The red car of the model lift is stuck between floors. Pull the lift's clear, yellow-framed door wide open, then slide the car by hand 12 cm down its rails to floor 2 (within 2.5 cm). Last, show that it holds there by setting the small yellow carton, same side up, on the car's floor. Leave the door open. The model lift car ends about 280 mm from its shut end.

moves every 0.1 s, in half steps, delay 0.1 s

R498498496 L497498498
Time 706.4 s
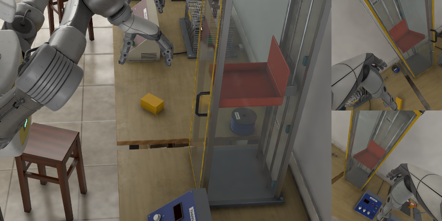C540 R496700539500600500599500510104t509490633i525612635m507613635r489613631e453650447 L491719641500600500401500490104t509510633i525388635m506387635r489387631e411705695

L498498518492494498500t501496501i500504501m500504500r500504500
L498498550483486494500t501493501i500507501m500507500r500507500
L496504563473482491500t502490500i500510500m500510500r500510500
R493498500 L495512553469484490500t502490500i500510500m500511500r500510500
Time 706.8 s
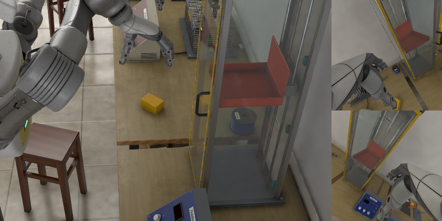C540 R497700539500600500599500510104t509490633i525612635m507613635r489613631e453650447 L491720647503600492401501483095t510504634i525394636m506393635r489392631e404704696

L500522531467488489500t502491500i500510500m500511500r500511500
L506530506466492486500t502491500i500510500m500511500r500511500
L509540485464496485500t502490500i500510500m500511500r500511500
L511544471464498485500t502490500i500510500m500511500r500511500
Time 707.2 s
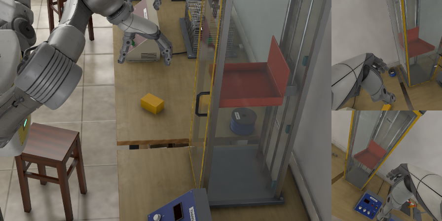C540 R496700539500600500599500510104t509490633i525612635m507613635r489613631e453650447 L492725652512594469403504476069t512492634i525407636m506407635r489406631e383693693

L510548464464498483500t502490500i500510500m500511500r500511500
L511552455464500483500t501492500i500504500m500505500r500505500
R496498500 L509554447465500481500t500497500i500504500m500504500r500504500
R497498498 L510556438465500481500t500498500
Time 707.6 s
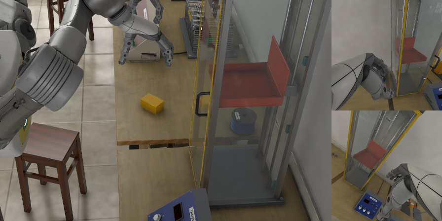C540 R496700539500600500599500510104t509490633i525612635m507613635r489613631e453650447 L496735643522582448404509474047t513481634i525417636m506418635r489417631e378687690

L510554429466498479500t500498500i500505500
L512554423468498480500t501489498i500508498m500504499
L513552421468496480500t500499500i500501500m500501500
L513550421469494478500i500497500m500499500
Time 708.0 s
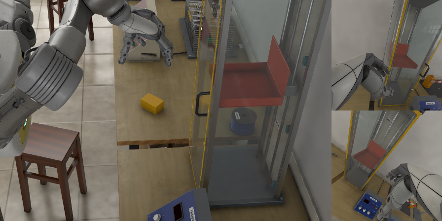C540 R496700539500600500599500510104t509490633i525612635m507613635r489613631e453650447 L499745629533564431406516470036t514475633i525424635m506421635r489419631e383696694

L513546421470490480500
L512544423470486480500e579590513
L513540426470484480500
L514534427472482481500e590604499
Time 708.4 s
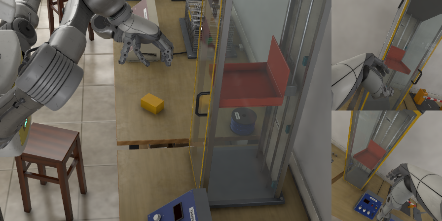C540 R496700539500600500599500510104t509490633i525612635m507613635r489613631e453650447 L503754614547542422412522459043t514479634i525419635m506419635r489419631e396713698

L515532429474480482500e598604485
L514526431475480483500e605596470
L513524433475478483500e603600462
L515522434475478483500
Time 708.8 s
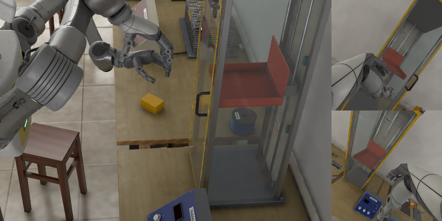C540 R496700539500600500599500510104t509490633i525612635m507613635r489613631e453650447 L508760600562521424421524443043t514479634i525419635m506419635r489419631e415733696

L515520437474476484500
R497498498 L517516438474476484500
L519514439474476484500
L520514440477474484500
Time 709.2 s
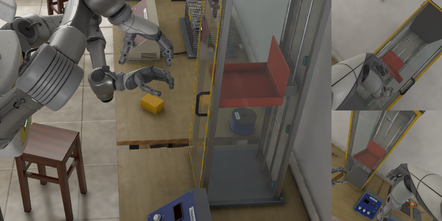C540 R496700539500600500599500510104t509490633i525612635m507613635r489613631e453650447 L512763588575500433435521427043t514479634i525419635m506419635r489419631e433758684

L519510441476474485500
L521508443476474485500e541600391
L524506445476474485500
L526504446474474484500
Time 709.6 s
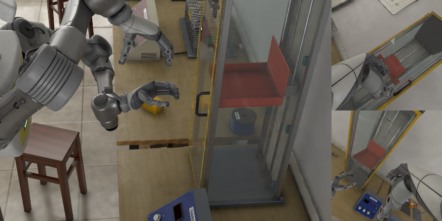C540 R496700539500600500599500510104t509490633i525612635m507613635r489613631e453650447 L517765577584481450452513414043t514479634i525419635m506419635r489419631e444780663

L535496446474476484500
L547490447476478485500
L538490460483484490500
L516494482490492496500
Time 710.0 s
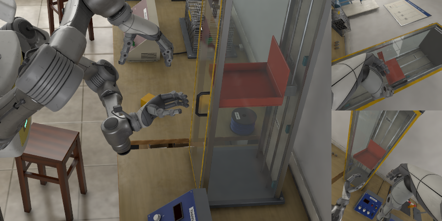C540 R496700539500600500599500510104t509490633i525612635m507613635r489613631e453650447 L526764566588464469468502405043t514479634i525419635m506419635r489419631e452792639

hold
L495498504
hold
hold
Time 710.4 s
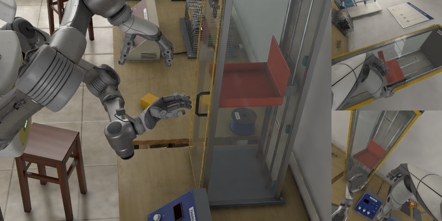C540 R496700539500600500599500510104t509490633i525612635m507613635r489613631e453650447 L527763566589463472469500405043t514479634i525419635m506419635r489419631e454793634

hold
hold
L497496501
hold
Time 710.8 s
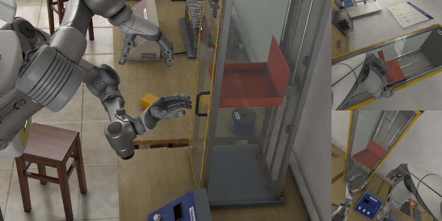C540 R497700538500600500599500510104t509490633i525612635m507613635r489613631e453650447 L527763565589463472469500405043t514479634i525419635m506419635r489419631e454793634

hold
hold
L516492496t500498500i500502500m500502500r500502500
L536484491t501495500i500505500m500505500r500505500
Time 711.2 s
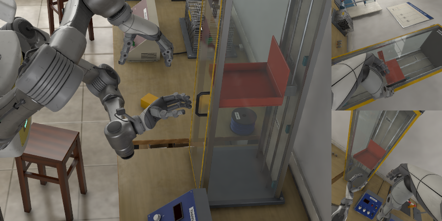C540 R496700539500600500599500510104t509490633i525612635m507613635r489613631e453650447 L527763566589463472469500405043t514479634i525419635m506419635r489419631e454793634

L541480487i500505500r500505500
L532484489t501496500i500505500m500505500r500505500
L521488492t501496500i500505500m500505500r500505500
L515490495i500505500m500505500r500505500
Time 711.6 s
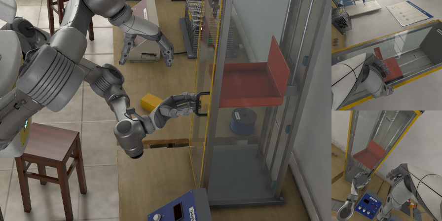C540 R497700538500600500599500510104t509490633i525612635m507613635r489613631e453650447 L536760563589463472470500405031t515473634i525426635m506426635r489426631e458790630

L508492498t501497500i500505500m500505500r500505500
L507494500t501497500i500505500m500505500r500505500
L505496499t501496500i500505500m500505500r500505500
L504496498i500505500m500505500r500505500
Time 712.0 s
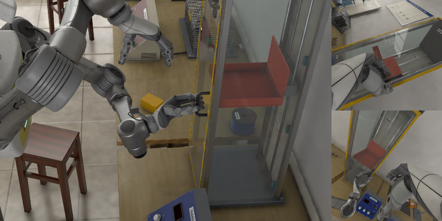C540 R496700539500600500599500510104t509490633i525612635m507613635r489613631e453650447 L538759563589463472469500405022t515470634i525432636m506432635r489432631e459789630

L501496498t501496500i500505500m500505500r500505500
Lt501496500i500505500m500505500r500505500
L499496502t501496500i500506500m500505500r500505500
L496496502t501496500i500506500m500505500r500505500
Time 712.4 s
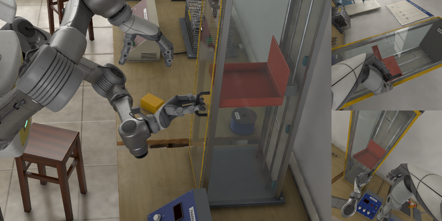C540 R496700538500600500599500510104t509490633i525612635m507613635r489613631e453650447 L539758562589463472469500405011t516465634i525438636m506438635r489438631e460788629

L479498504500504500500t501496501i500506500m500505500r500505500
L459498506502510501500i500505500m500505500r500505500
L440498510502516501500t501495500i500502499r500503500
L427498516502520501500t502484494i497512495m500504498r500505500e472500561
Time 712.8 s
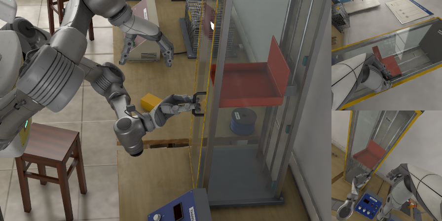C540 R497700538500600500599500510104t509490633i525612635m507613635r489613631e453650447 L534758563588464467465500406003t516462635i526441637m506444636r489444632e458789632

L417498524502522501500t504468485i495521490m499507495e465496572
L412498533501524503500t506457475i494527485m499510493e456492583
L411498542501524503500t506457475
L415498551502524501500t505459477i494526486m500508496
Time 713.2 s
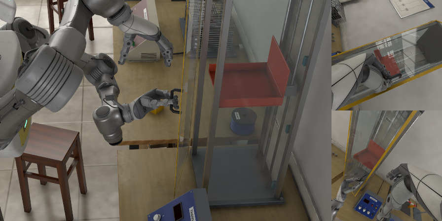C540 R496700538500600500599500510104t509490633i525612635m507613635r489613631e453650447 L516758567582467453450500413000t518454632i524447635m505451631r489448632e450789646

L419500563502526501500t505464479
L424500571503526502500t504465479
L430498577503526502500t505464478i493526486
L436498578502526501500t505464478
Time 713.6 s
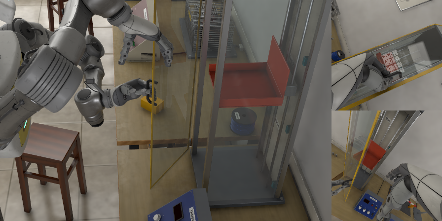C540 R496700538500600500599500510104t509490633i525612635m507613635r489613631e453650447 L499758578573469439435500424000t518453632i525446635m506452631r489449631e436783667

L442498584502526501500t505464479i493526486e408380612
L450498586503526502500t505464479
L456498591504526500500t505464479i492527486m499505498r500498501
L463498592504528500500t505464478
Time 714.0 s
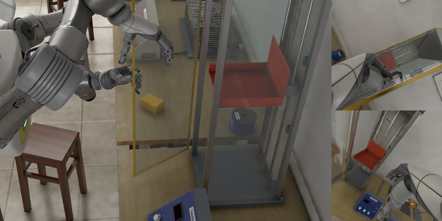C540 R496700539500600500599500510104t509490633i525612635m507613635r489613631e453650447 L487758594561471426423499437000t518452632i525446636m507452631r489450631e417761690

L469498596504528500500t505464478i492528484m499506497
L477498596504526500500t505464478
L484498596506524501500t505464479
L490498593505524503500t505464479
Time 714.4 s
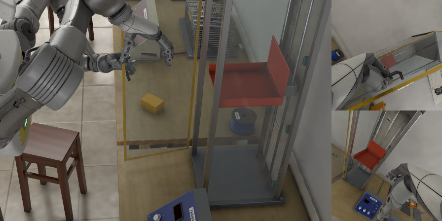C540 R496700539500600500599500510104t509490633i525612635m507613635r489613631e453650447 L480758614546473415412500452000t518451632i526446636m506454631r489448632e398730699

L497496582503522502500t505465479i492528485r500501500
L501496571504520500500t504465479
L504496559503516499500t504466478
L504496547503512499500t504466479i491530484
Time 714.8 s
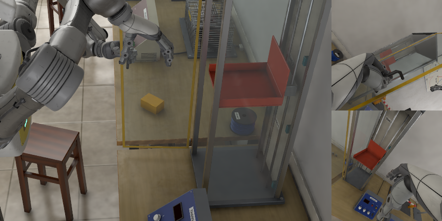C540 R497700539500600500599500510104t509490633i525612635m507613635r489613631e453650447 L480759630532476408406500467000t519450631i526443636m506454631r489449632e390714699

L500496526t504466479
L496496510t504466479
Lt505465478
R496498502 Lt505466478
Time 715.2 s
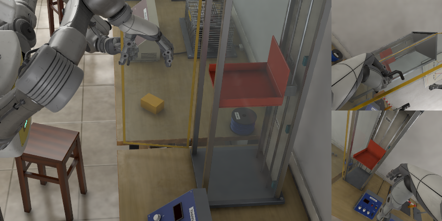C540 R496700538500600500599500510104t509490633i525612635m507613635r489613631e453650447 L480758634528477407404500471000t519450631i526444636m506455630r489449632e390712698

R500502507t500502500i500499500m500498500r500498500 Lt503473485i493523489m500503498
R522518530496498495500t501505501i500495501m500495500r500495500 Lt501490496i498508497m500501499
R547538554492496490500t501508500i500492500m500492500r500492500 L497496512t500501500i499500500m500499500
R561550570492494490500t501509500i500490500m500490500r500490500 L498498515i499500500r500499500
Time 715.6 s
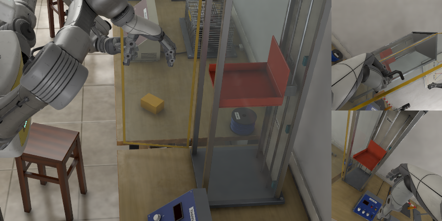C540 R500702542502600498599498511099t509494634i525609636m507609635r489609631e455650450 L480758634529477407404500471000t519450632i527442637m506455630r489449632e389712698

R562552571493496489500t502510500i500490500m500489500r500489500 L498498515i499500499m500498500r500498500
R564554565495496490500t502510500i500490500m500489500r500489500e553520574 L497500512500500500500t500499499i500500499
R565554563495496492500t502511500i500490500m500489500r500490500e550524572 L497500517t500501499i500498499m500496500r500496500
R567556560495496492500t502511500i500490500m500489500r500490500 L490506536t499507500i500493500m501488502r500491500
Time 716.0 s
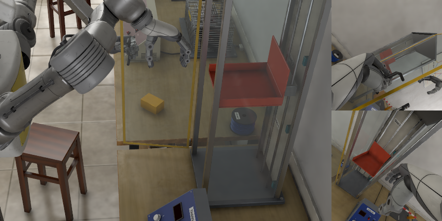C540 R514713555508599493599493515073t511506634i525595636m506595635r489596631e466653465 L480758635528477407404500471000t518454632i526441636m506454630r489447632e389712698

R568556561497496493500t502511500i500490500m500489500r500489500 L482512560t497515502i499490500m501479504r500489500
R568556561500496493500t502511500i500489500m500489500r500489500 L480518575t497518501i499489500m500477502r500486500
R567556560501498494500t502510500i500489500m500489500r500489500 L479516569t497518500i499490499m499480499r500485499
R566554552502500492500t501509501i500489500m500489500r500489500e540548564 L485506536t498510500i500492499m499490500r500489500
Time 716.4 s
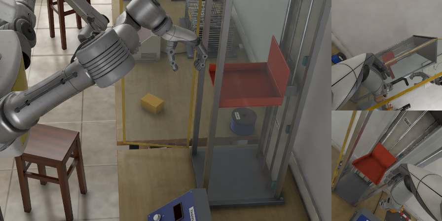C540 R528725569511599490598491518045t514520634i525582636m506581635r489582631e476660480 L477761647529477407404500471025t515471634i525431636m507429635r489433632e387710698

R570554547505500489500t501508501i500495500m500495500r500495500e536548564 L492498505t500502501i500495500m500499501r500493500
R570552547506500487500t500502500i500495500m500496500r500495500 Lt500497500r500498500
R570552550506500487500t501503500m500498500r500498500 Lt501496500
R570554554506500487500t500504498i500496499 Lt500498500
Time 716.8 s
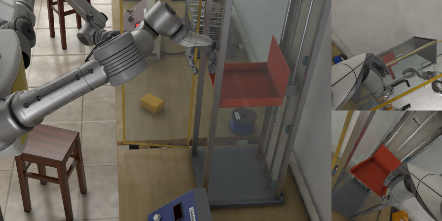C540 R543736580517598492597485517029t515528634i525573636m506573635r489573631e483670492 L476761650528477407404500471036t514476634i525424636m506424635r489424631e387709698

R570556554504500486500t500501500i500499500
R571558545504500486500t500501500e523568563
R566558533503500488500t500499501e517566553 L498498496
R542536516
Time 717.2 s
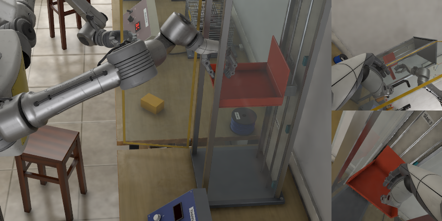C540 R559749591524597493596477517026t515530634i525571636m506572635r489573631e489683506 L476762651529477407404500471034t514475634i525424636m506424636r489424631e387709698

hold
R500498493
hold
hold
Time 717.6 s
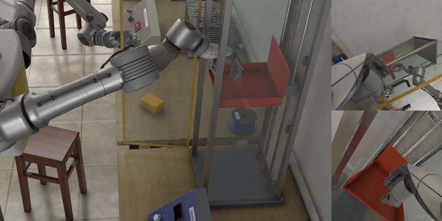C540 R562752592526596494595475516026t515530634i525571636m506572635r489573631e490688509 L476761650528477407404500471034t514475634i525424636m506424636r489424631e387710698

hold
R498498499
hold
hold
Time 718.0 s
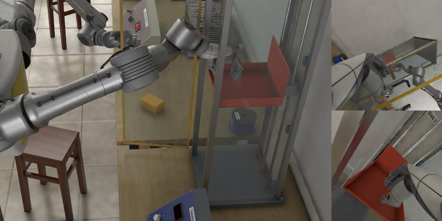C540 R562752593527596494595475517026t515530634i525571636m506572635r489573631e490688509 L476762650529477407404500471034t514475634i525424636m506424636r489424631e387710698

hold
R498516496t501504500i500496500m500496500r500496500
R498536496t501506500i500494500m500495500r500495500
R498546496i500494500m500495500r500495500
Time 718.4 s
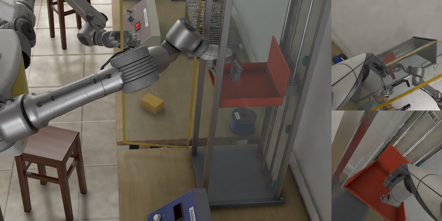C540 R562754592527596494595475516022t515531634i525569636m506570635r489570631e490689509 L476761650529477407404500471034t514475634i525424636m506424636r489424631e387710698

R497542498t501505500i500494500m500495500r500495500
R497544498t501505500i500495500m500495500r500495500e505528510
R497558498m500495500r500495500e507536511
R503582499t499498500i500497499m500499499e509548512
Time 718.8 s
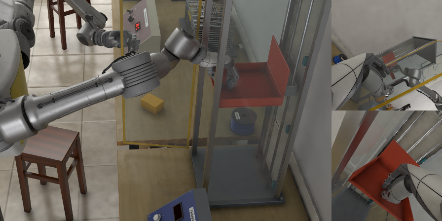C540 R561760592527596494595474516003t518544632i525562636m506563636r489564631e492693509 L475761650528477407404500471034t514475634i525424636m506424636r489424631e387710698

R511602502t499502499i499492497m500497498r500498500e512560514
R513620501t500507497i498488495m500495497e513568513
R512622503t501515494i497484494m500493497e511568513
R504618500t501518492i498485494m500494498e508566517
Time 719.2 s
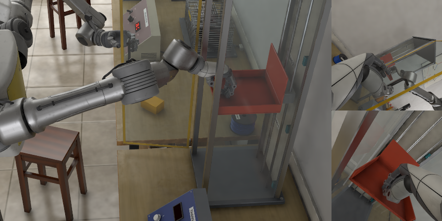C540 R562771592529596496595472516000t519550630i524558633m506559633r489561631e493700510 L475761650528477407404500471034t514475634i525424636m506424636r489424631e387710698

R503610499t501518492e507566516
R503604499t501516493i498487495e505564515
R502602501t500514494i497489496e503560518
R502592501t500510496i498491497m500499500
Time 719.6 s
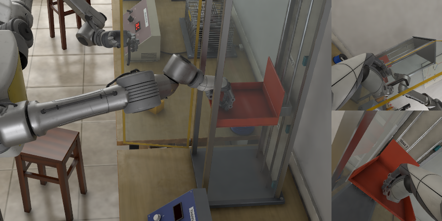C540 R562784592529596496595472516000t519551630i525557634m507556633r489561631e495709512 L475761650528477407404500471034t514475634i525424636m506424636r489424631e387710698

R503580499t500508497i499492497m499500500
R503566499t499506498i499493498
R503558499t499504499m500501500
Rt499504499i499494498
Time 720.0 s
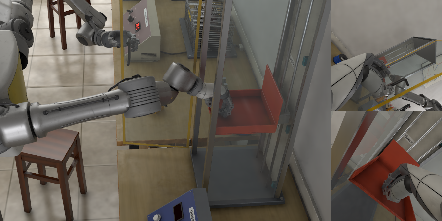C540 R562791592529596496595472516000t519550630i525558634m506557633r489561631e495714513 L475761650528477407404500471034t514475634i525424636m506424636r489424631e387710698

R503544499t499504499
Rt499503499
Rt499505499i499493498m500499500
R501536498t499505498 L506504506502500501500t500502500i500498500m500498500r500498500
R494508499t498498501i499499500m500504501r500504500 L505524534511496509500t499505500i500495500m500495500r500495500
R485476498t496483503i501511501m500512501r500511500e497468498 L506546562521490515500t499508500i500492500m500492500r500492500
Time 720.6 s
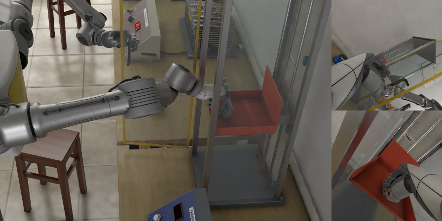C540 R562792592529596496595472516000t519550630i525558634m506557633r489561631e495715513 L475761650528477407404500471035t514475634i525424636m506424636r489423631e387710698

R472446497t495474504i501518501m500518502r500513500e495448492 L510560565529488518500t498510500i500490500m500490500r500490500
R453426492t496476503i500518501m500517501r500511500e493436484 L510562553531488519500t498511500i500489500m500489500r500489500
R425436477493502500500r500508500e491436488 L512564542532488520500t498511500i500489500m500489500r500489500
R404456465486504501500t499495500m500504500r500505500e487440494 L518568539532486520500t498511500i500489500m500489500r500489500
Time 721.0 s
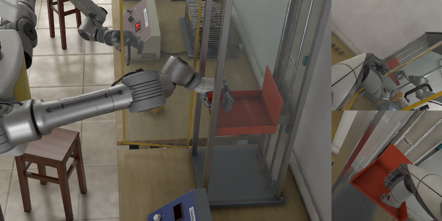C540 R558784592527596494595474516031t515528634i525575636m506575635r489574631e495705510 L479774663537498407407494463057t513486634i525412636m506412636r489412632e386709698

R398470456478506501500e484442500 L526572542532486520500t498511500i500489500m500489500r500489500
R404474451474504500500e481442505 L528578545531484522500t498511500i500489500m500489500r500489500
R406470450473498502500e479440499 L526578549530482520500t498511500i500490500m500489500r500489500
R404466446475492506500e479436485 L524576550531482519500t498510499i500490499m500489500r500490500
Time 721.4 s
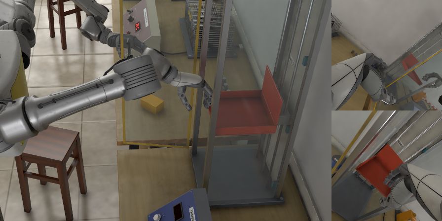C540 R538776583528594482595475517040t514523634i525579636m506579635r489579631e492692508 L484790673544523413412490453086t510500634i525398636m507398636r489397632e388712698

R406460438479484508500e481438465 L522574549532482520500r500493500
R413458431485476509500e483440440 L519572546532482520500
R432460416492474514500 L519570542532482520500e527528502
R451462404496474518500 L518570539531482522500e529530502
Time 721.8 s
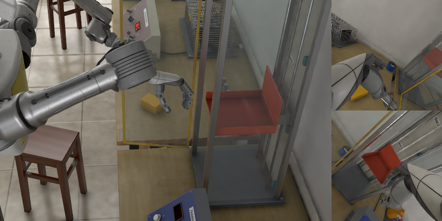C540 R520769571528592473593481531040t514523634i525579636m506579635r489579631e488679500 L489807685549547426420490441104t509509633i525388635m507387636r489387632e391716699

R472466392499476521500 L520568533530484523500e528528501
R490472386504478521500 L519568530530484523500e528536501
R503478384508482521500 L519564526530486523500e521544501
R513482383509484520500 L519566519530488523500
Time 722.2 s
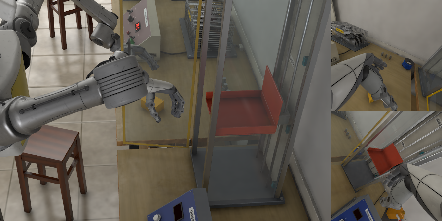C540 R513762551521595477588493547040t514523634i525579636m506579635r489579631e484673471 L493823693547568444429491430104t509510633i525388635m507387636r489387632e397722699

R521484384509486520500 L518570513529488525500
R523488392510490518500 L515574514529488525500e496604495
R516492432507494511500 L517582510528488524500
R505496473 L518586504525488520500
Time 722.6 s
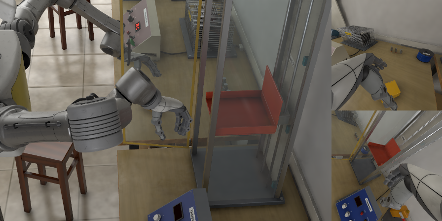C540 R517760528509598485583501556040t514523634i525579636m506579635r489579631e472676440 L496838698537585462436494424104t509510633i525388635m507387636r489387632e397737699

L516558500516492512500
L507524500
hold
hold
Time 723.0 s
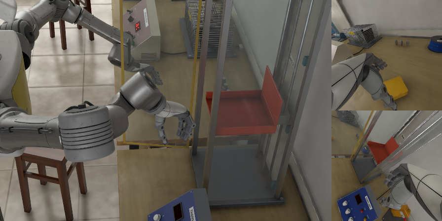C540 R518759525508599486582502557040t514523634i525579636m506579635r489579631e470676437 L499851700530592474440496420104t509510633i525388635m507387636r489387632e400750697

hold
hold
R499500497
R499500497 L499498495
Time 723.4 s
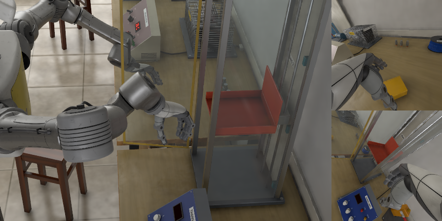C540 R518759525508599486582502557040t514523634i525579636m506579635r489579631e470676436 L499851699530592474441497420104t509510633i525388635m507387636r489387632e400750697

R498500496
hold
hold
hold
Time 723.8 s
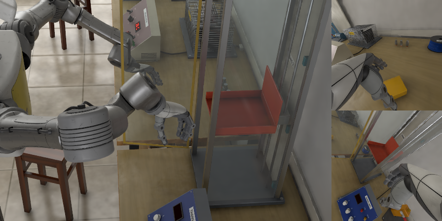C540 R518759525508599486582502557040t514523634i525579636m506579635r489579631e470676436 L499851699530592474441497420104t509510633i525388635m507387636r489387632e400750697

L500526496t501495501i500505501m500503500r500503500
L504552490t501492501i500508501m500506500r500506500
L503560488t502490500i500510500m500509499r500509500
L504550490t502490500i500510500m500510500r500510500
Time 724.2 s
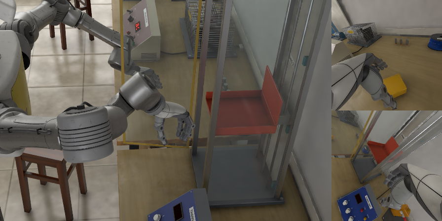C540 R518759525508599486582502557040t514523634i525579636m506579635r489579631e470676436 L499856698530592474441496420097t509505634i525393636m507390636r489390632e401755695

L502538492t502490500i500510500m500511500r500511500
L501528494t502490500i500510500m500511500r500511500
L500518496t502490500i500511500m500511500r500511500
L500512496t502489500i500510500m500511500r500510500
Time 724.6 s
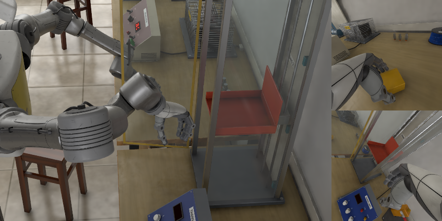C540 R518759525508599486582502557040t514523634i525579636m506579635r489579631e470676436 L500865697530592474440496420071t512492634i525406636m506404635r489404632e403762693

L500506496t502490500i500501500m500511500r500510500
L499504497t501496500i500497500m500511500r500510500
L498504496t501485498i499509499m500503499r500502499
Lt503466493i499521497m500507498r500504499
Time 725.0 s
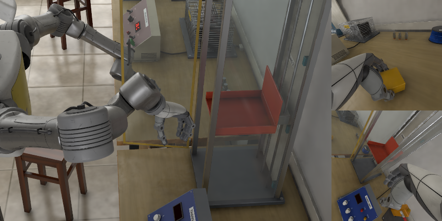C540 R518759525508599486582502557040t514523634i525579636m506579635r489579631e470676436 L501867697530592474441497420058t513486634i525411636m506414636r489413632e404764692

L499504495t505452485i498527494m500511496r500506499
Lt504455486
L499496497t505453485i498527494m499515497
L499488497t505453485
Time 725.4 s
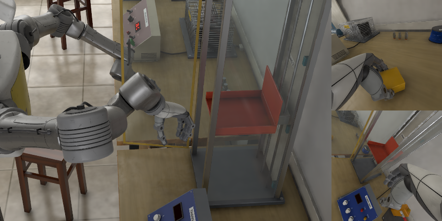C540 R518759525508599486582502557040t514523634i525579636m506579635r489579631e470676436 L501867697530592474441497420053t513484634i525415635m507413635r489413631e404764692

L499470497t505453484
L498452496t505453484
L495438497t504455485i498526494
L497436498t504456486m500514497
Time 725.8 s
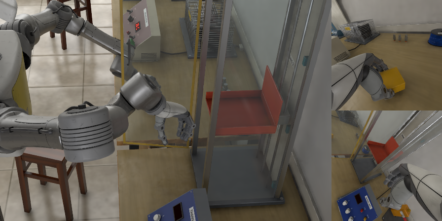C540 R518759525508599486582502557040t514523634i525579636m506579635r489579631e470676436 L501861696530592474441497420053t513484634i525415635m506413635r489413632e403761693

L497456498t504457487i498525495
L499482497500502500500t504458487i498524495
Lt503459488m500513497r500506499
L499498497t503460488i499523495
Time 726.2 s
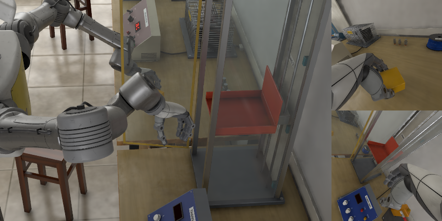C540 R518759525508599486582502557040t514523634i525579636m506579635r489579631e470676436 L501854697530592474440497420054t513484634i524414635m506413635r489413632e401755695

L494494491498502499500t503460488
L472480473494512499500t503460488
L446466451490522496500t503460488
L430472434486526496500t503461489
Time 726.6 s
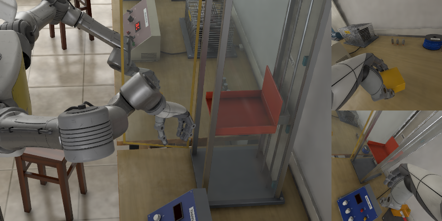C540 R518759525508599486582502557040t514523634i525579636m506579635r489579631e470676436 L498852693529591470436495423054t513484634i525415635m507413635r489413631e400753696

L424488425484528495500t503461489
L423498423484528495500t503461489
L422504420484528495500t503461489i498522496
L423506418482528496500t503461489
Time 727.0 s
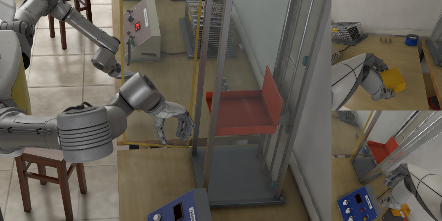C540 R518759525508599486582502557040t514523634i525579636m506579635r489579631e470676436 L483850678525586457422491438054t513484634i525415635m507414635r489413631e391745698

L423508418483528494500t503461489
L424508416485526493500t503461489
L426508415485526493500t503460488
L428508414485524493500t503460488
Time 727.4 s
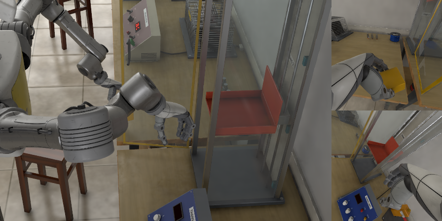C540 R518759525508599486582502557040t514523634i525579636m506579635r489579631e470676436 L468852661519580444412489454054t513484634i525415635m507413635r489413631e385744699

L431508413488524493500t503460488
L433508410489524491500t503460488i498523495
L438504410489522491500t503460488
L442502406492520490500t503460488
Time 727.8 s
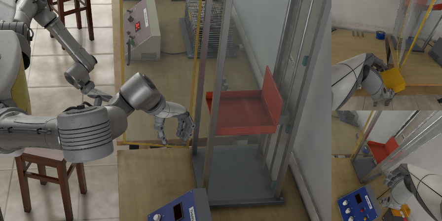C540 R518759525508599486582502557040t514523634i525579636m506579635r489579631e470676436 L454853643514574435405492471054t513484634i525415635m507413635r489413631e379748698

L449500403496518488500t503460488
L459498398498516485500t503460488
L473494394500514484500t503460488
L493490393507510485500t503460488
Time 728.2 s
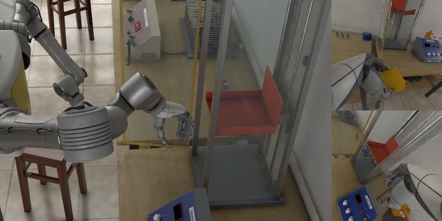C540 R518759525508599486582502557040t514523634i525579636m506579635r489579631e470676436 L445854622512572431401500483054t513484634i525415635m507413635r489413631e370757694

L512488395511506486500t503460488
L538488404513502489500t503460488e452612426
L559488414518500494500t503460488e469622413
L575490424519498500500t503460488e504618413
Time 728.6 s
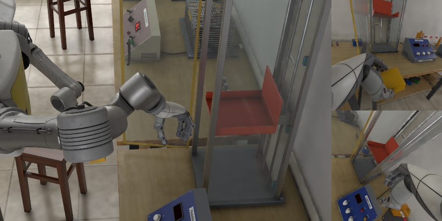C540 R518759525508599486582502557040t514523634i525579636m506579635r489579631e470676436 L450852602515576437401509487054t513484634i525415635m507414635r489413631e359777683

L586492435520498503500t503460488e541606422
L593494444519498507500t502460488e572592432
L597498449518498509500t502460488e597580437
L598504454519500511500t502460488e614564443
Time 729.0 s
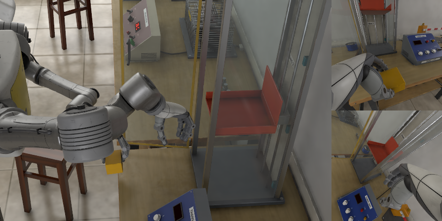C540 R518759524508599486582502557040t514523634i525579636m506579635r489579631e470676437 L469852589513584448401507488054t513484634i525415635m507414635r489413631e366799667

L598510459518500513500t502460488e624550447
L593522463517502515500t502460488e624534451
L582534470515504514500t502460488e610522457
L548540483t502460488e567510471
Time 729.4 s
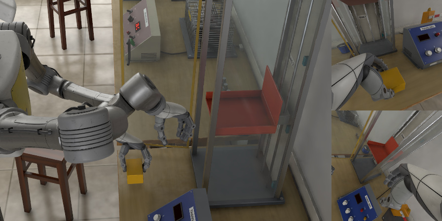C540 R518759524508599486582502557040t514523634i525579636m506579635r489579631e470676436 L489857582503591458401498489054t513484634i525415635m507414635r489413631e390810656

L518538494t502460488e524506484
L497532501501500498500t502460488
L493524503t502460488
L496516502t502460488
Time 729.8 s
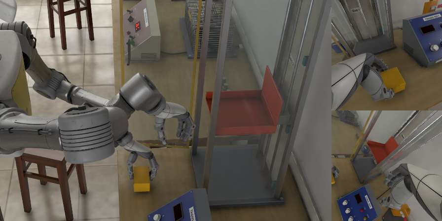C540 R518759524508599486582502557040t514523634i525579636m506579635r489579631e470676436 L493864580500592461401496491054t513484634i525415635m507414635r489413631e398812652

L498512499t502460488
L498508499t502460488
L497504501t502460488
L497500501t502460488
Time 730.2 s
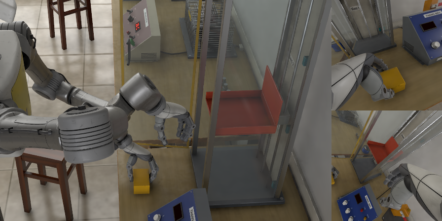C540 R518759524508599486582502557040t514523634i525579636m506579635r489579631e470676436 L493867580501592461401497490054t513484634i525415635m507414635r489413631e398812651

Lt502459488
Lt502459488m499513497
Lt502459488
Rt500499500i500501500m500502500r500502500 Lt501469493i499518497m500510498r500504500
Rt499495500i500505500m500505500r500505500 L497502501t500489499i500506500m500503500r500501500
Rt499492500i500508500m500508500r500508500 Lt500501500i500499500m501500500r500499500
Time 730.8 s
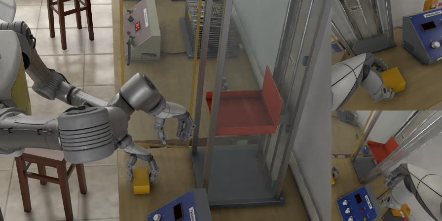C540 R518759524508599486582502557040t514523634i525579636m506579635r489580631e470676436 L493867580501592461401497490054t513484634i525415635m506413635r489413631e398812651

Rt498490500i500510500m500510500r500510500 Lm500499500
R498504503t498489500i500511500m500511500r500511500 L497496501i500499500m500499500r500499500
R495534523503504502500t498489500i500511500m500511500r500511500e529516525 L498472499t500500499m500499500r500499500
R492566547507506504500t498489500i500511500m500511500r500511500 L498446499t500502500i500498500m500497500r500497500
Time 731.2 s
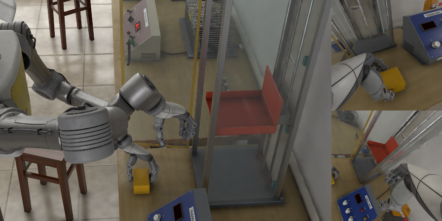C540 R518760525508599486582502557062t512512634i525590636m506590635r489591632e470676437 L493867580501592461401497490058t513486634i525412635m507412635r489411631e398812651

R490586559509508505500t498489500i500511500m500511500r500511500 L500434500t499506500i500494500m500494500r500494500e511494509
R487588560510510504500t498489500i500511500m500511500r500511500 L499432502t499509500i500491500m500491500r500491500e513494510
R482588560511510502500t498489499i500510499m500511500r500510500 L488426504501500503500t499509500i500489500m500490500r500490500e511490516
R477586556511510502500i500507499m500508500r500508500 L471422508501500505500t499508500i500490500m500490500r500489500e506482525
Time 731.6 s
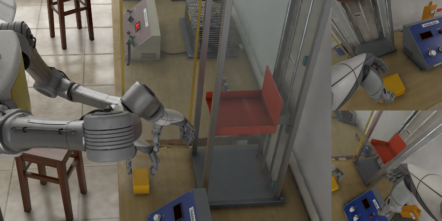C540 R516776536504599490585502552092t510497634i525605636m506605635r489605632e482687446 L493855581501592461401497490069t512492634i525406636m507406636r489405631e399811653

R474586554510510499500 L448430520500500507500t499507500i500491500m500491500r500490500e488478535
R470588552511510497500 L426444530501500510500i500495500m500495500r500495500e467474543
R466588552511512497500 L412458540502500513500i500499500m500499500r500499500e452470548
R464586551511514497500 L409468545501500514500i500502500r500502500e445464551
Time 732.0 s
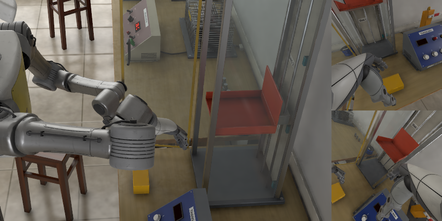C540 R512794547503600497589499546104t509490633i525613635m507612635r489613632e492704457 L483841585497592461401492489091t510501634i525394636m507394636r489393632e395807660

R462586551512514496500 L409474550501500514500m500502500r500503500e441458555
R462586552512514496500 L411478554501500514500e438450556
R460584550512516496500 L413480557502502513500e435440556
R460584550513518494500 L416482564502502513500e432430557
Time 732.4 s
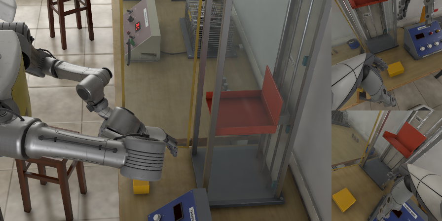C540 R504812559505600504593494536104t509490633i525612635m507613635r489613632e498726469 L465835595489592462402484489089t510502634i525396636m507396636r489396632e382798671

R460586550513518494500 L422486570501500514500e432418557
R460586550512518496500 L428490576501500514500e434408554
R463588550512518496500 L434494581501500514500e437400550
R467590546512516496500 L439496585502500513500e441396543
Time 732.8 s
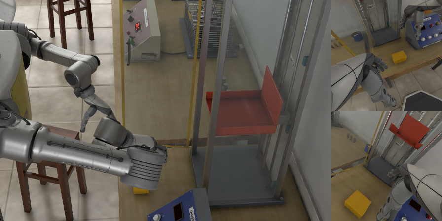C540 R496830570509599512597489523104t509490633i525612635m507613635r489613632e496749482 L448832609481591462404475489089t510502634i525396636m507396636r489396632e367781682

R473592540510514495500 L444498588502500513500e447392538
R480588532509514496500 L446498589502500513500e453392530
R487558518507508497500 L449500591500498512500e461396521
L455500585500498512500e470408515
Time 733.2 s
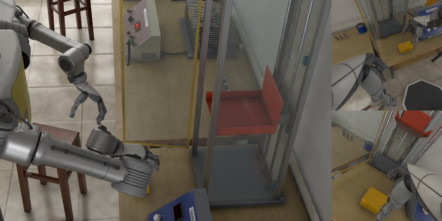C540 R491849580513598518598485511104t509490633i525612635m507613635r489613632e489769492 L436832627473589463406467489089t510502634i525396636m507396636r489396632e355759690

R500500496 L471500555
hold
L497500501
hold
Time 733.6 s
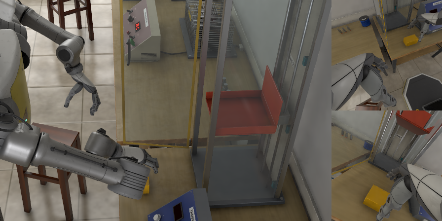C540 R490852580514597519598484510104t509490633i525612635m507613635r489613632e487771493 L430832640469587462408462488089t510502634i525396636m507396636r489396632e350746692

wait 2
R498498499
R500498500 L497500498
hold
R498498499
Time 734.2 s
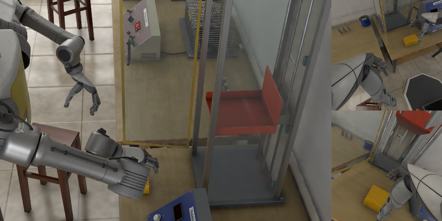C540 R491852580514597519598484510104t509490633i525612635m507613635r489613632e487771493 L429832640469587463408462488089t510502634i525396636m507396636r489396632e350746692

L498498499
hold
R498512499t501505501i500496501m500497500r500496500
R501538498500502500500t501508501i500492501m500493500r500493500
R503554499t502511500i500490500m500490500r500490500e483530513
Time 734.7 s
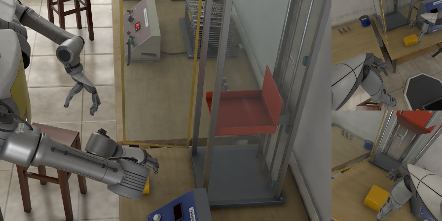C540 R491854581514597519598484510101t509493634i525610636m507611635r489611632e487772493 L429832640469587463408462488089t510502634i525396636m507396636r489396632e350746692

R504552500t502510500i500490500m500489500r500490500e480534509
R504542500t502509500i500491500m500489500r500490500e477538500
R501534498t501509500i500490500m500489500r500490500e475538494
R498522499t502510500i500490500m500489500r500489500e480528497
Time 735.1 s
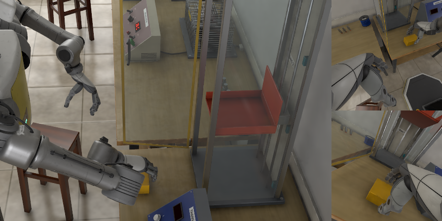C540 R492865581514597518598485509075t511506634i525596636m506597635r489598632e483779494 L429832640469587463408462488089t510502634i525396636m507396636r489396632e350746692

R498514499t502510500i500490500m500490500r500489500
R500510500t502510500i500501500m500490500r500489500
R500508500t500499500i500501500r500494500
R498506499t501516498i500491499m500497499r500498499
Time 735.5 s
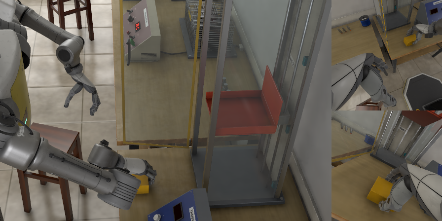C540 R492868581514597519598484509059t512514634i525590636m506587636r489587632e480783494 L429832640469587463408462488089t510502634i525396636m507396636r489396632e350746692

Rt503534493i499479497m500493498r500496499
R498504496t505547486i498474495m500488497r500494499
R499504497t504545486i498476495m500487497
R499500497t505547485i498473494m500484496
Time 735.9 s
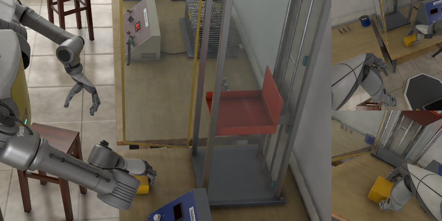C540 R492868581514597519598484509055t513516634i525587635m507587635r489587631e480784494 L429832640469587463408462488089t510502634i525396636m507396636r489396632e350746692

R501492498t505546485r500493499 L499498497
R501478498t505546485i498472494
R499462497t505547484m499484496e514480499
R498448496t504546485i498474494e520472498
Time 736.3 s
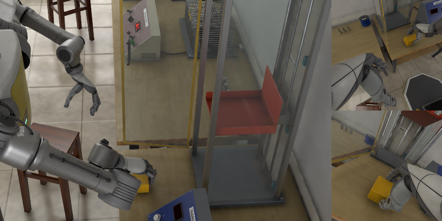C540 R492866581514597518598485509054t513516634i525586635m507586635r489587631e480783493 L430832640469587463408462488089t510502634i525396636m507396636r489396632e350746692

R497438498t504545486m499485497e521470496
R498446499t504544486i499475495e515476498
R500470500t504543487i499476495m500486497
Rt504542487
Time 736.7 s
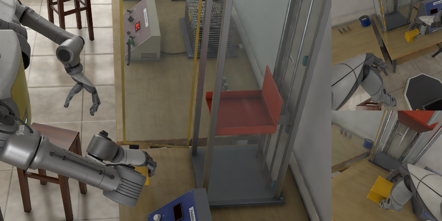C540 R492855581514597519598484509054t513516634i525586635m506586635r488586631e484777492 L429832640469587463408462488089t510502634i525396636m507396636r489396632e350746692

Rt503541488i499477496m500487497r500494500
Rt503541488i499478496
R505476499500502500500t503540489
R522438502500504500500t503540489e520466498
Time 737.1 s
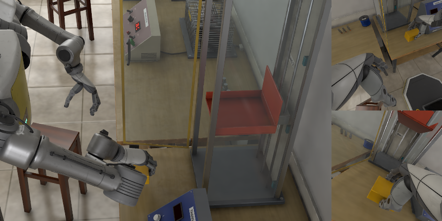C540 R492855582514597519598484509054t513515634i525586635m507586635r489586632e484777492 L429832640469587463408462488089t510502634i525396636m507396636r489396632e350746692

R542412504500506500500t503540489e530446497
R555408506501506503500t503539489e532438498
R559408508502508501500t503539489e529438499
R554404507501508498500t503539489i498479496e526440504
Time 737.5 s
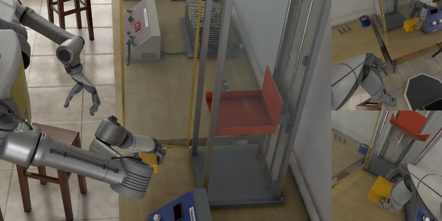C540 R501838583513597518599486505054t513515634i525586635m507586635r489586632e490768491 L429832640469587463408462488089t510502634i525396636m507396636r489396632e350746692

R545400507500510496500t503540489e522444506
R534396506500510496500t503540489i498478496e520444510
R529396506501508494500t503540489e518442509
R530396504500508493500t503540489e515444509
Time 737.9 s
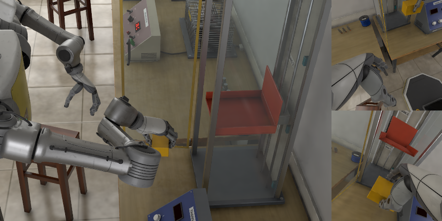C540 R511818585517597518599483498054t513515634i525586635m507586635r488586632e494756491 L429832640469587463408462488089t510502634i525396636m507396636r489396632e350746692

R539398505500508493500t503540489e514442508
R548404506500508496500t503540489e513440510
R560412506501508498500t503540489e510444506
R571420506t503540489e509446505
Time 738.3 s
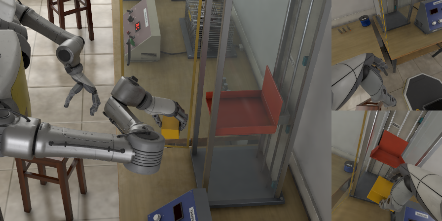C540 R520798587522596517598480492054t513515634i525586635m507586635r488586632e497743492 L429832640469587463408462488089t510502634i525396636m507396636r489396632e350746692

R580428507500504500500t503540489e506448509
R587436507t502540489e504458512
R594444508499504502500t502540489e501466517
R599452507t502540489e502470524
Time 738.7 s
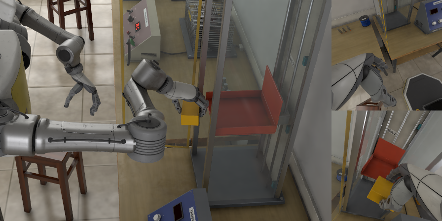C540 R538784589521596516598481490054t513515634i525586635m507586635r488586632e499733493 L429832640469587463408462488089t510502634i525396636m507396636r489396632e350746692

R599462507501502503500t502540489r501494499e500476531
R602468506501502503500t502540489e497484536
R604476507t502540489e496492549
R605492505500502500500t502540489e491504558
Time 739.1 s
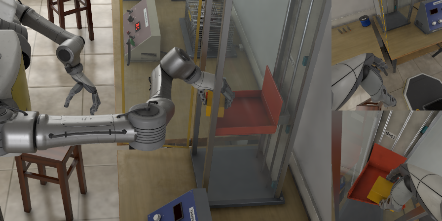C540 R559777591518597515598484488054t513515634i525586635m507586635r489586632e499727499 L429832640469587463408462488089t510502634i525396636m507396636r489396632e350746692

R581508505t502540489e489512552
R539528501t502540489e494524534
R508538498t502540489e497528517
R499534495t502540489
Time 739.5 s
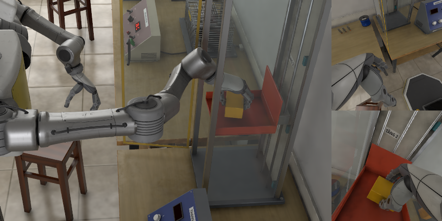C540 R573780593517597515598485487054t513515634i525586635m507586635r489586631e497729508 L430832640469587463408462488089t510502634i525396636m507396636r489396632e350746692

R496528495t502540489
R495518497t502540489
R497512498t502540489
R497506498t502540489
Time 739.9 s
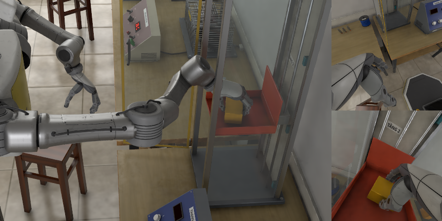C540 R573786593518597515598484487054t513515634i525586635m507586635r489586631e497733508 L429832640469587463408462488089t510502634i525396636m507396636r489396632e350746692

R497502498t502540489
Rt502540489
Rt502540489
Rt502540488r500494499
Rt502541488
R498504496t500521497i499489499m500493499r500497500
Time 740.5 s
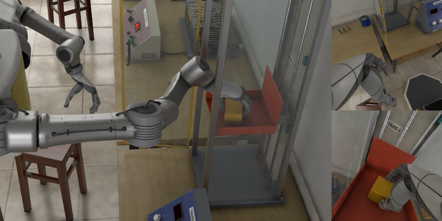C540 R573786593518597515598484487054t513516634i525586635m507586635r489586631e497733508 L429832640469587463408462488089t510502634i525396636m507396636r489396632e350746692

R498506496t500500501i500499500m500499500r500500501
R498508496t500499500i500501500m500501500r500501500
hold
R497488498t500500499m500501500r500501500
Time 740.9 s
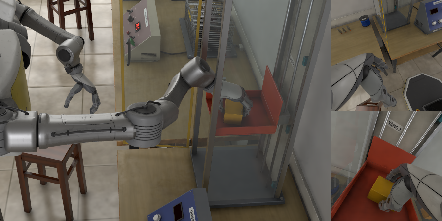C540 R573787593518597515598484487059t512513634i525588636m507588636r489588632e496734508 L429832640469587463408462488089t510502634i525396636m507396636r489396632e350746692

R495460497i500501500r500501500
R495438497t499496500i500505500m500505500r500505500
R493434496t499492500i500509500m500507500r500508500e503458502
R474438496t499491500i500510500m500510500r500510500
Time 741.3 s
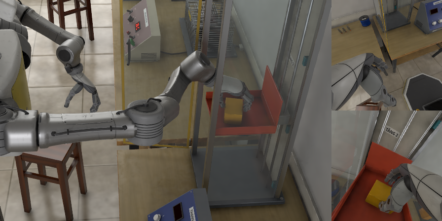C540 R572779593518597515598484487064t512511634i525591636m507591636r489591632e497731507 L429832640469587463408462488089t510502634i525396636m507396636r489396632e350746692

R441446492t499492500i500510500m500510500r500510500
R413460489t499493500i500510500m500511500r500510500
R396476486499498502500t499494500e505480461
R389486486i500502500m500503500
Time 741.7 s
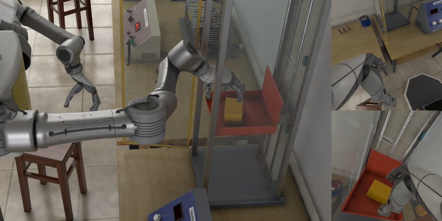C540 R560770591519597515598483487088t510500634i525605636m507604636r489604632e498724501 L429832640469587463408462488089t510502634i525396636m507396636r489396632e350746692

R388490488t500499500i500498500m500499500r500500499
R387494490i500497500m500498500r500498499e502496482
R387494490498498503500e501496491
R410494490e500494496
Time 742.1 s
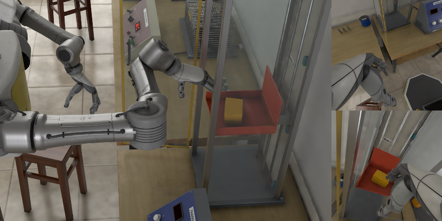C540 R537768589519597516598483488090t510498634i525604636m507604636r489604631e499722494 L429832640469587463408462488089t510502634i525396636m507396636r489396632e350746692

R452496494
hold
hold
hold
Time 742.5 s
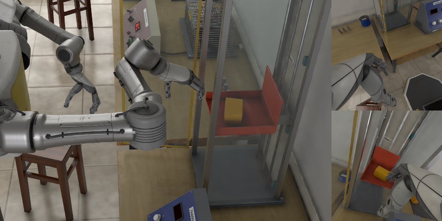C540 R528768588518597515598484489090t510498634i525603636m507604636r489604631e499721493 L429832640469587463408462488089t510502634i525396636m507396636r489396632e350746692

hold
hold
hold
hold
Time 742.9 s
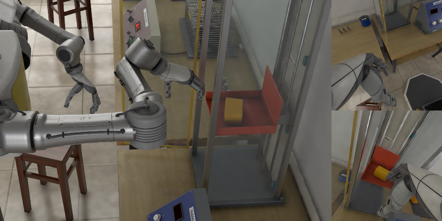C540 R528768588517597515598484489090t510498634i525603636m507604636r489604631e499721494 L429832640469587463408462488089t510502634i525396636m507396636r489396632e350746692

hold
hold
hold
hold
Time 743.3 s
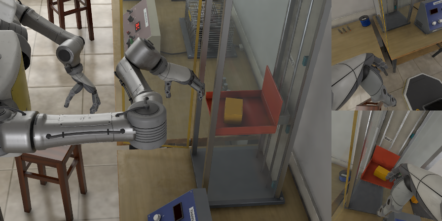C540 R528768588517597515598484489090t510498634i525603636m507604636r489604631e499721494 L429832640469587463408462488089t510502634i525396636m507396636r489396632e350746692

hold
hold
hold
hold
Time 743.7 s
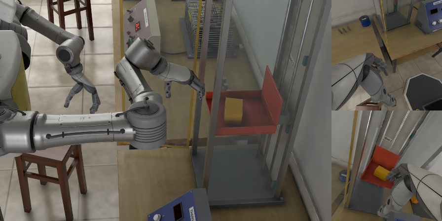C540 R528768588517597515598484489090t510498634i525603636m507604636r489604631e499721494 L429832640469587463408462488089t510502634i525396636m507396636r489396632e350746692

done
